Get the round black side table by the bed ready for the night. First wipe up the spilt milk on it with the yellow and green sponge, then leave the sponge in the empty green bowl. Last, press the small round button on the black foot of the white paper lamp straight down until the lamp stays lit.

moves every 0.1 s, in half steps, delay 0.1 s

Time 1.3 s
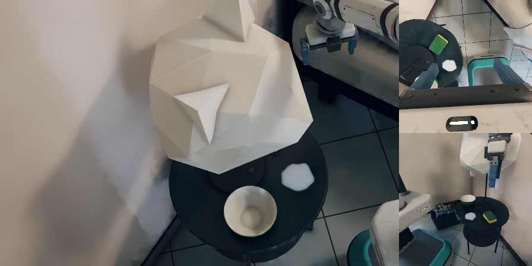C563 R538859480500600501598500518110e586762411

hold
R500502500
R500508500e500508500
R500518500e500518500
R501526498e501528498
R500534500e501536498
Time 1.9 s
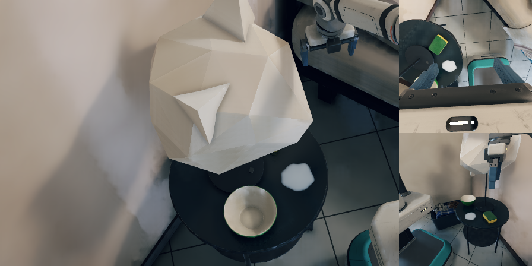C563 R538861480500600501598500518110e586764411

R500542500e500542500
R500548500e499544502
R500552500e498544503
R500548500e499542502
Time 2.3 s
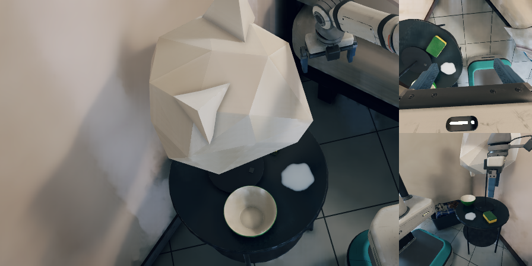C563 R538870480500600501598500518110e586772411

R500542500e500542500
R500538500e501542498
R500540500e500542500
R500544500e500542500
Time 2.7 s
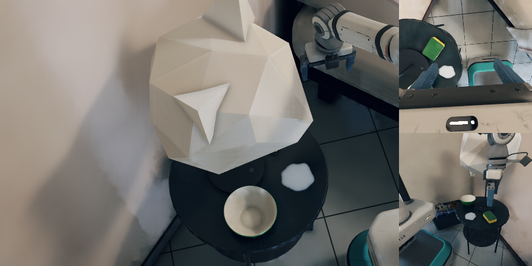C563 R538879480500600501598500518110e586781411

R500542500e500542500
R500542500e500542500
R500540500e500542500
R500542500e500542500
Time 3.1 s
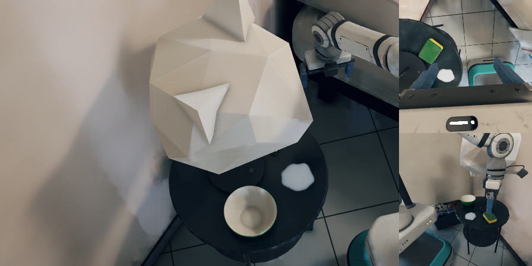C563 R538890480500600501598500518110e586793411

R500540500e500542500
R500540500e501542498
R500542500e501542498
R500540500e501542498
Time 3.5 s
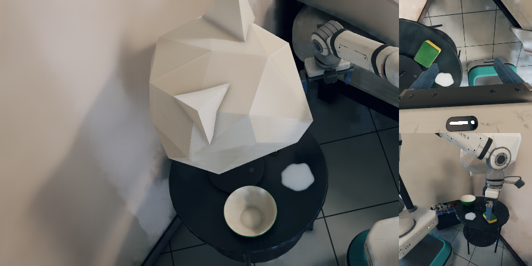C563 R538899480500600501598500518110e586802411

R500542500e500542500
R500542500e500542500
R501544498e500542500
R501542498e500542500
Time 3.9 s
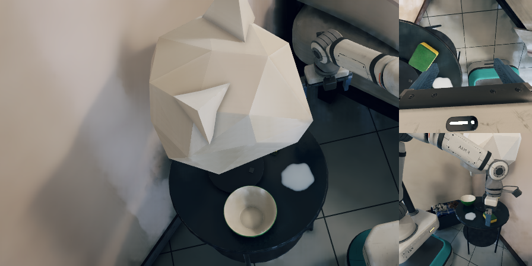C563 R538908480500600501598500518110e586811411

R500540500e500542500
R500540500e500542500
R500540500e500542500
R500540500e500542500
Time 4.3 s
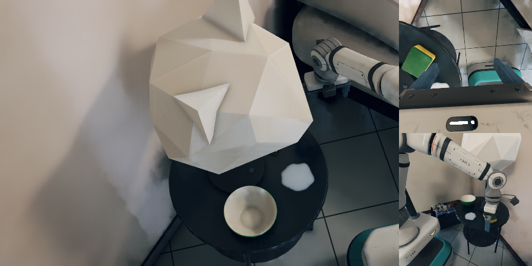C563 R538916480500600501598500518110e586817411

R500540500e500542500
R500540500e500542500
R500536500e501540498
R500528500e502538497
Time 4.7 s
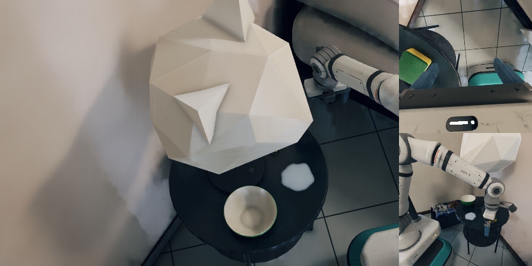C563 R538924480500600501598500518110e586826411

R500518500e502526497
R500510500e501512498
hold
hold
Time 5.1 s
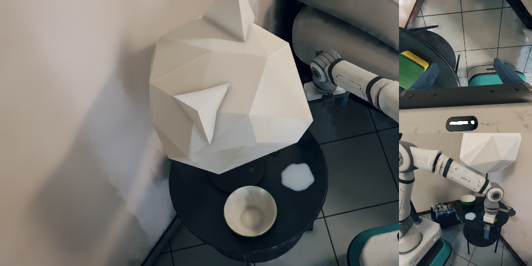C563 R538928480500600501598500518110e586832411

hold
R500500500500498500500
R496500500501492503500
R491498499500484504500
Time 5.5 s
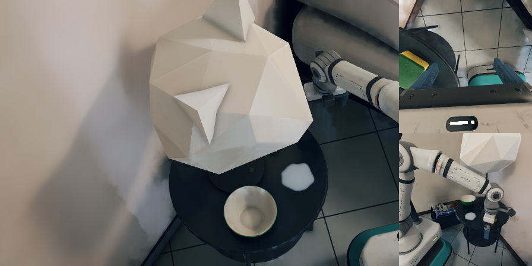C563 R538929480500600501598500519110e586832411

R487498499501476506500
R484498499502470508500
R481498497504466509500
R479498499504464509500
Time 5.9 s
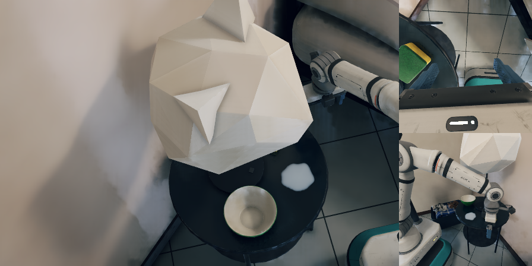C563 R535928480495600501594504535110e587832410

R478498498502462508500
R479498499501462510500
R481498497501464510500
R481496497502464511500
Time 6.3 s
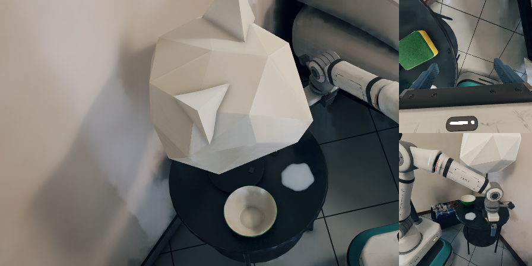C563 R531928479488599500580509559110e586832410

R479496496504464509500
R481496497502464508500
R481498497501464510500
R481498497501464510500
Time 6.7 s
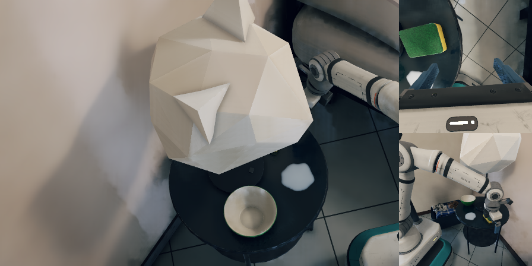C563 R526927479482598498561513578110e586832411

R481496497502464511500
R481498497504464509500
R481498497502464508500
R479498496501462510500
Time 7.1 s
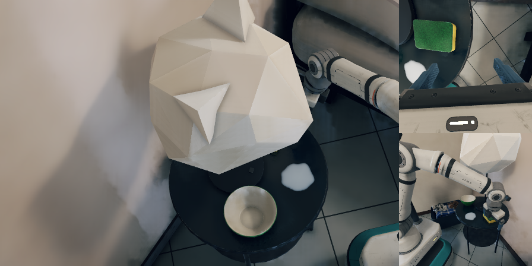C563 R522926478476597494536515592110e585833412

R481496497502462511500
R482496495502464511500
R482496495502464508500
R482498495502464508500
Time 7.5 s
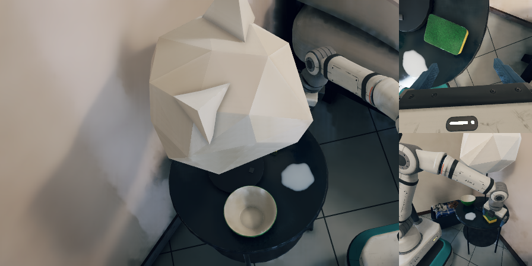C563 R518926477472595488508515598110e584835414

R483498496501464510500
R483496496502464511500
R486498496504464509500
R486496496502464508500
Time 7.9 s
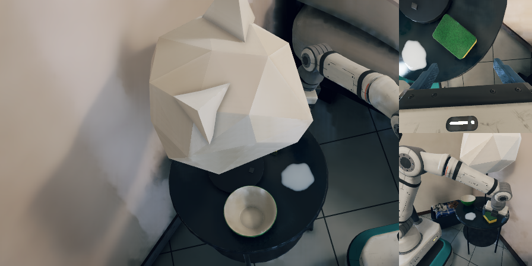C563 R514925476470593481481514597110e582837417

R483496496501464510500
R479496496501464510500
R477496495501464510500
R479496496504464509500
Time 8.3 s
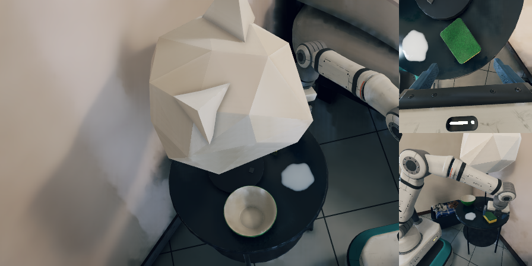C563 R510924475470591473451510587110e578840421

R482498495504462509500
R483498496501462510500
R483498496501466510500
R485496498502468508500
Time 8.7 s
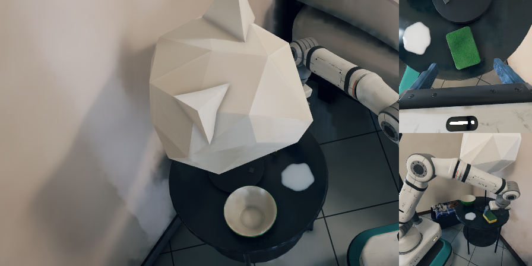C563 R507924474472590467431505572110e576843423

R488496497503474507500
R492500497501480506500
hold
hold
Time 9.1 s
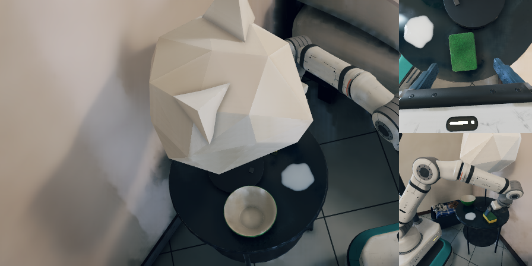C563 R504923473474589463418500557110e573845425

R500500500500500500500
hold
R498502499500500500482
R493516486
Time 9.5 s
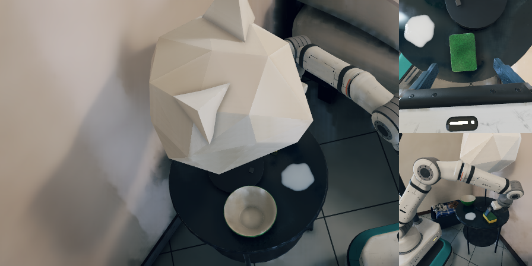C563 R504924473474589462417500556110e573846425

R489534472
R487542468
R489540472
R491538477500498500500
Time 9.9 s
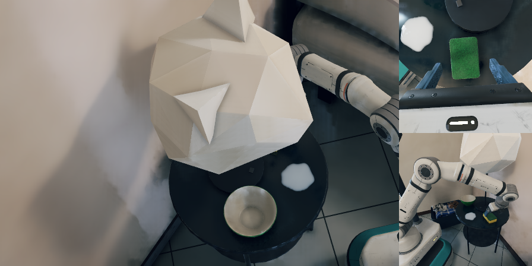C563 R502931468474589462417500556092e571845423

R492534483500498500460
R491532487500500500460
R492528490500500500460
R495518492500500500460
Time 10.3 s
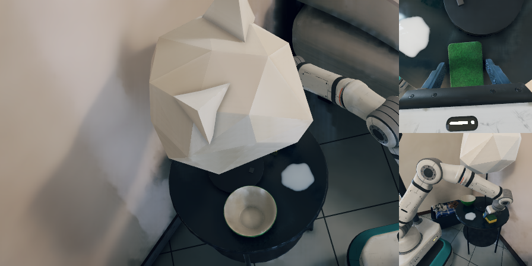C563 R500938465475589462417500556070e569847423

R498506499500500500460
R498504499500500500490
R500502500500500500490
R500500500500500500490
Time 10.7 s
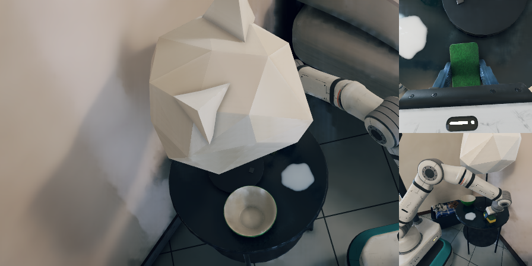C563 R500939464475589462417500556048e569847423

R500500500500500500490
R500500500500500500490
R500500500500500500490
R500500500500500500490
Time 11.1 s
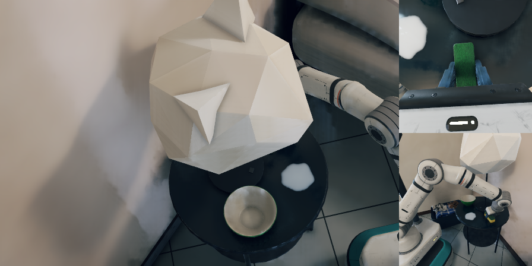C563 R500939464475589462417500556034e569847423

R500500500500500500490
hold
hold
R504478493500510500500
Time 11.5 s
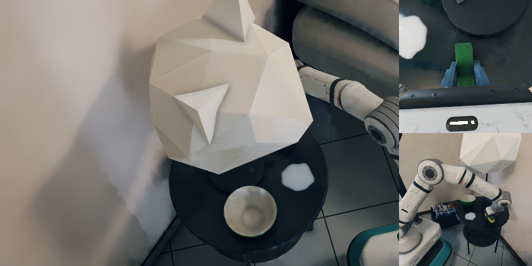C563 R500939464475589462417500556031e569847423

R510458485500522500490
R514460483500530500500
R512482484500534500500
R515494484500536500500
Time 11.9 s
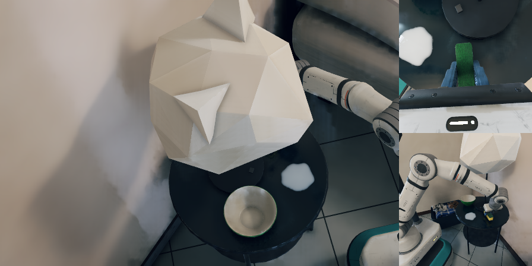C563 R501934462470589466425500566029e573841419

R517494480501538498500
R517496480501538498500
R518496479500538500500
R520498480500538500500
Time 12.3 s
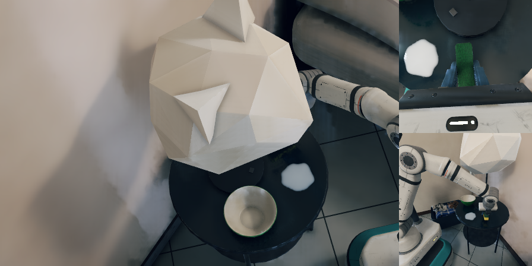C563 R505932458462589476446500584029e580835411

R520498480500538500500
R520500480501540498500
R520504480501540498500
R522508476500538500500
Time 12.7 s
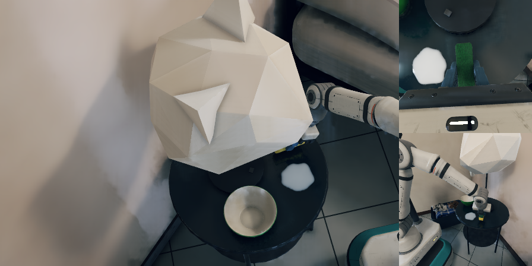C563 R509932454456589488473500596029e586829403

R525512476500536500500
R521512478500530500500
R515510484498522499500
R508506491
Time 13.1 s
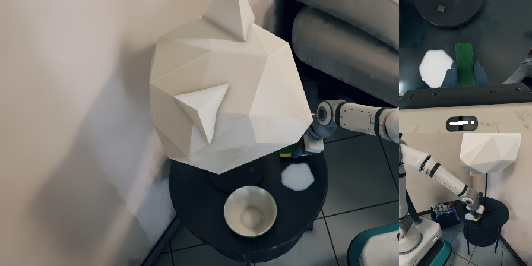C563 R514935449454589500499500600029e591826396

hold
hold
hold
R499516497
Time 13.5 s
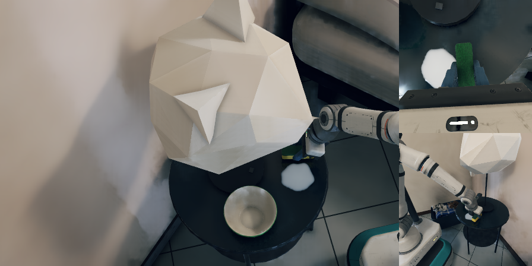C563 R515935448455589501503501600029e591825395

R495530492500502500500
R495526478
R496510462502500501500
R498504451
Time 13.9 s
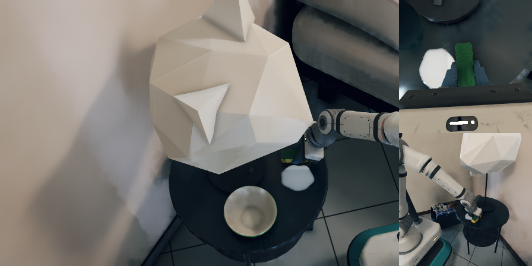C563 R514939446454589502505500600029e590826396

R497504448
R497502448
R497504448
R497504448
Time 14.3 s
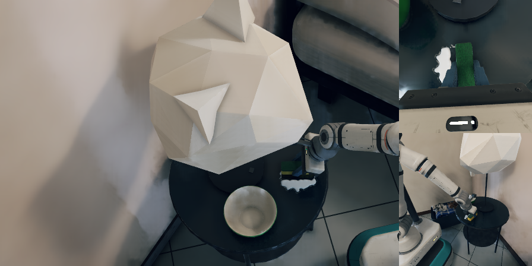C563 R514940434454589502504500600029e592824389

R497504448
R500504448
R498504451
R497504448
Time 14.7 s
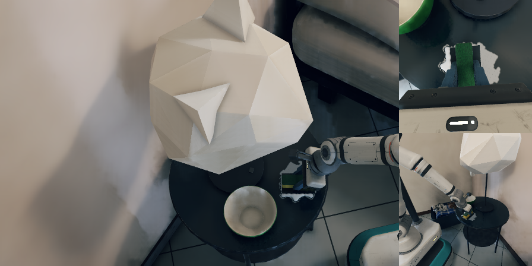C563 R513940424454589502504500600029e595822385

R494504451
R485504464
R477504480
R475504505
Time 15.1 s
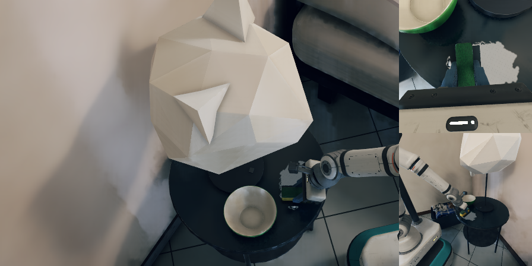C563 R512940416454589502504500600029e595822382

R479504529
R488504559
R498504577
R503506588
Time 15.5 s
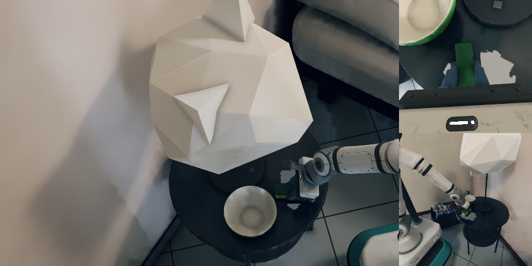C563 R508940421454589501503501600029e592823385

R506506587
R510506585
R518506576
R536506547
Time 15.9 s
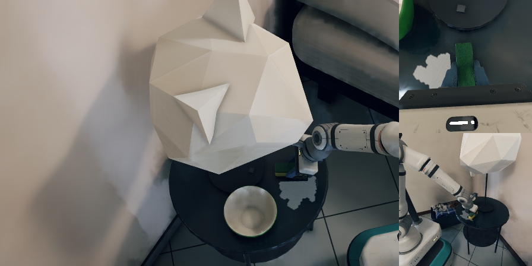C563 R509940438454589501504501600029e588825393

R549506512
R544506471
R526506441
R511506419
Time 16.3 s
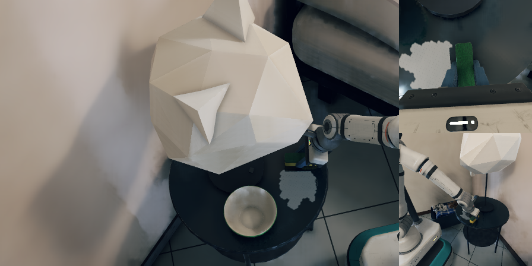C563 R517940443454589502504500600029e592825393

R501506413
R496506410498500499500
R493506410
R492506416
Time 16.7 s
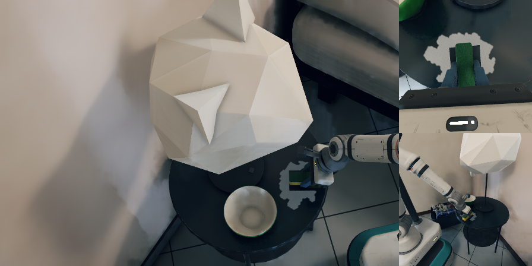C563 R519940426454589502505500600030e597822385

R489504424
R480500447
R470492469
R476474489
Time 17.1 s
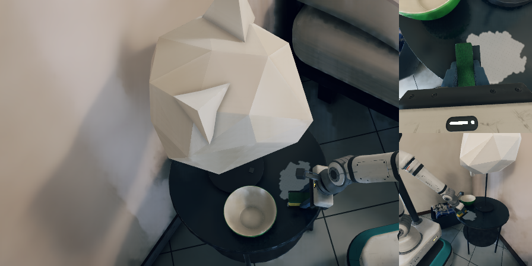C563 R517940412454589502504500600029e599821379

R490460496
R498468499
R500488500
hold
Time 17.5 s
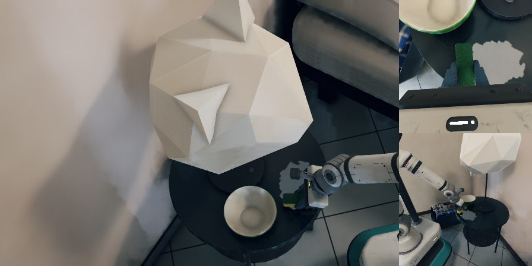C563 R514934410454589502504500600029e602820377

hold
R500474500500502500500
R497446501500506500500
R485426498500510500500
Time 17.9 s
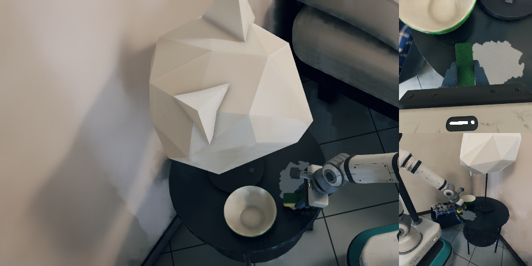C563 R514932410455589502505501600029e604820377

R468428494501514498500
R444450488501518498500
R422478481500522500500
R410496478499522502500
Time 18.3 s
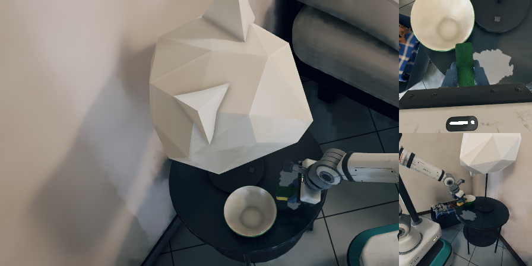C563 R507918408456589507515500599029e607820374

R406498476499522502500
R411500476500520500500
R419502479502518501500
R437502483501514503500
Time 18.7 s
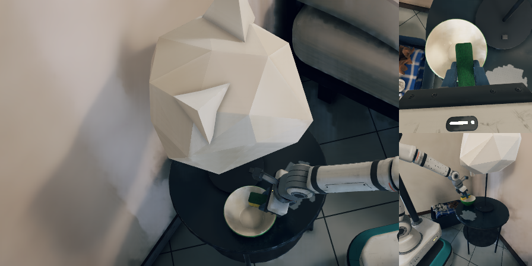C563 R488917403458590513530500595029e593822376

R455500488499510502500
R475498494499506502500
hold
hold
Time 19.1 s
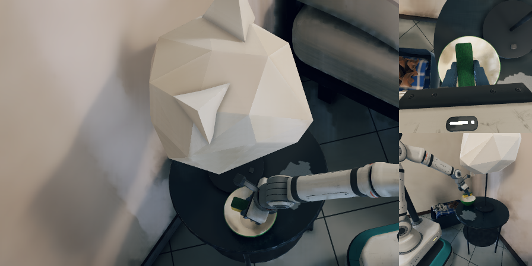C563 R478918400458589517538500593029e584824376

hold
R504518505
R506538509
R505548508
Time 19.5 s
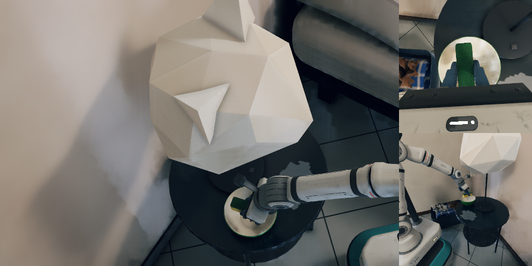C563 R478919400458589517538500593029e584824376

R502546504
R502544501
R503538499500500500540
R500522500500500500540
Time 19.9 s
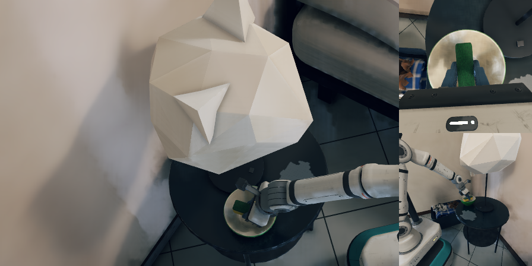C563 R479929402458589517538500593029e580826378

R498508499500500500540
R500500500500500500540
R500500500500500500533
hold
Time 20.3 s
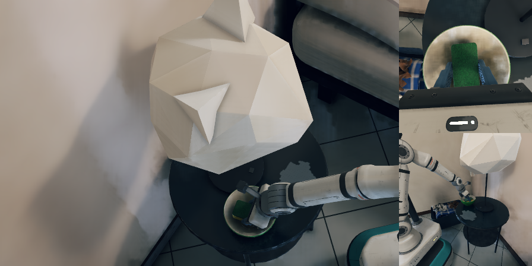C563 R479932401458589517538500593053e578827378

hold
hold
hold
hold
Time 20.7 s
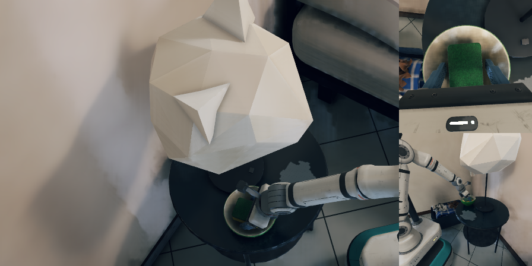C563 R478932402458589517538500593077e578827378

hold
R510476495
R520456494
R528448501500496500500
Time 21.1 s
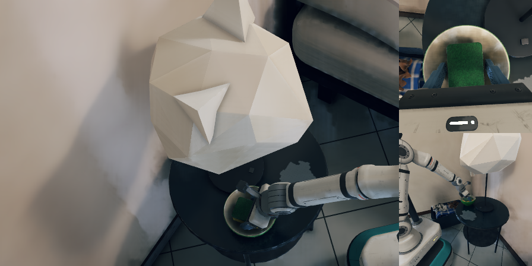C563 R479930401458589517538500593077e579826378

R529460518500492500460
R529474547500486500460
R531492574500480500460
R531500589500476500460
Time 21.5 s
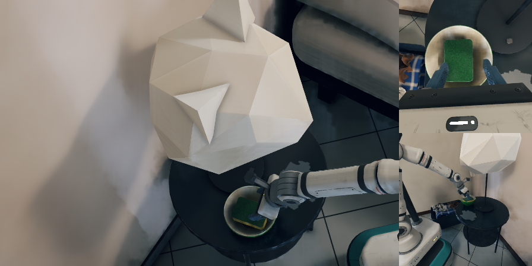C563 R485921406457589515532500595064e588823378

R531500589501474503460
R523506583501474503460
R511514576502476501463
R489528562500482500500
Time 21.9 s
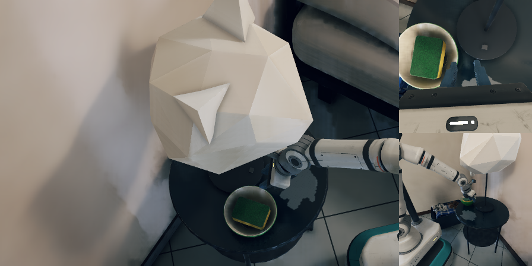C563 R491922424454588506515501599028e589823384

R471538545500486500500
R464542530500490500500
R468534520502494501500
R481518511
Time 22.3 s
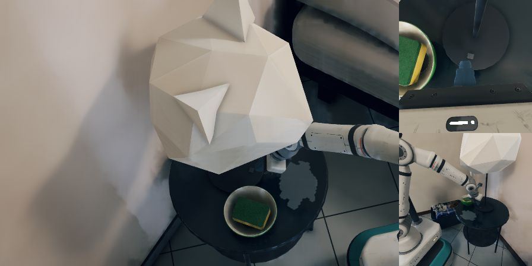C563 R485930435453588501503501600000e578829394

hold
hold
hold
R488510504
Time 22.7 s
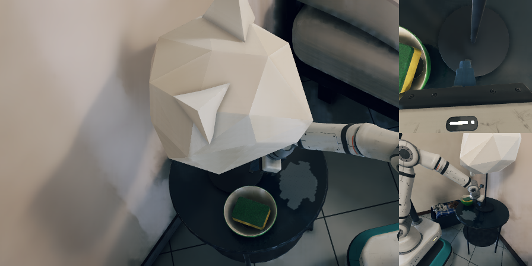C563 R484931436453588501502500600000e577829394

R477520509
R480522509
R490514505
R496514502
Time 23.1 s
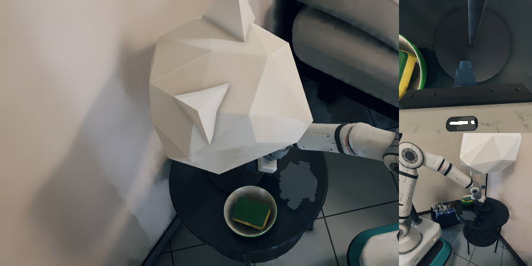C563 R480935437453588501502500600000e574832396

R498514499
R501514498
R501514498
hold
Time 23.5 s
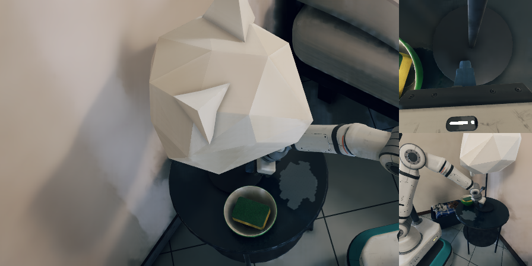C563 R480938437453588501502500600000e572833397

hold
R502488501
R506472499501498498538
R525464495
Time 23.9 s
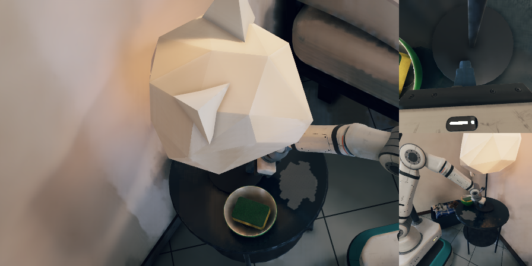C563 R480937437453588501502500600000e572832397

R548470488500500500500
R573474483
R589472479498500499540
R596464476498500499540
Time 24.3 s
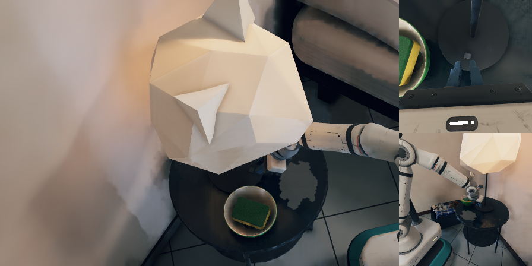C563 R489931435453588501502500600020e581827393

R596460476500500500540
R593458477500500500540
R588460478500500500540
R571466481499500497540
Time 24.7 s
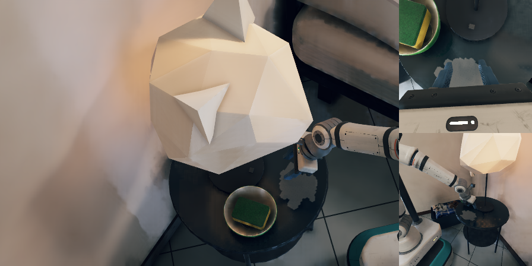C563 R510923431452588501502500600056e599821383

R551474487499500497540
R526488493498500499536
hold
hold
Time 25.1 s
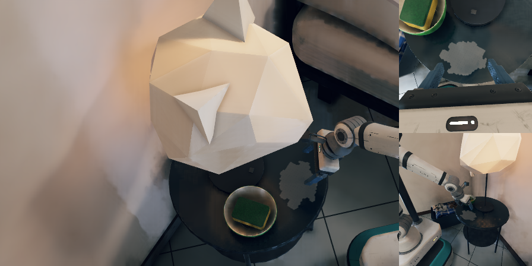C563 R521917428453588501502501600097e610820375

hold
hold
hold
hold
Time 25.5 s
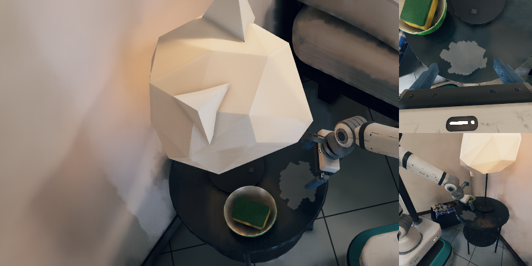C563 R521917428453588500502501600110e610820375

hold
hold
hold
hold
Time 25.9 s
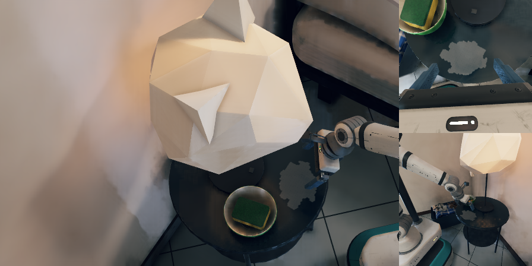C563 R521917428453588500502501600110e610820375

hold
hold
hold
hold
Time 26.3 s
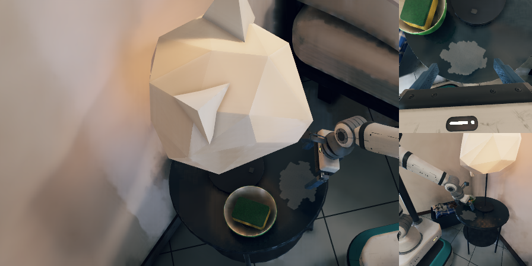C563 R521917428453588501502501600110e610820375

hold
hold
hold
hold
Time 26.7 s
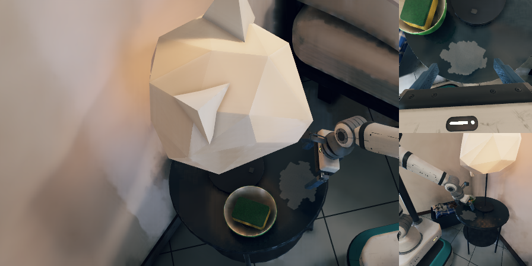C563 R521917428453588501502501600110e610820375

done
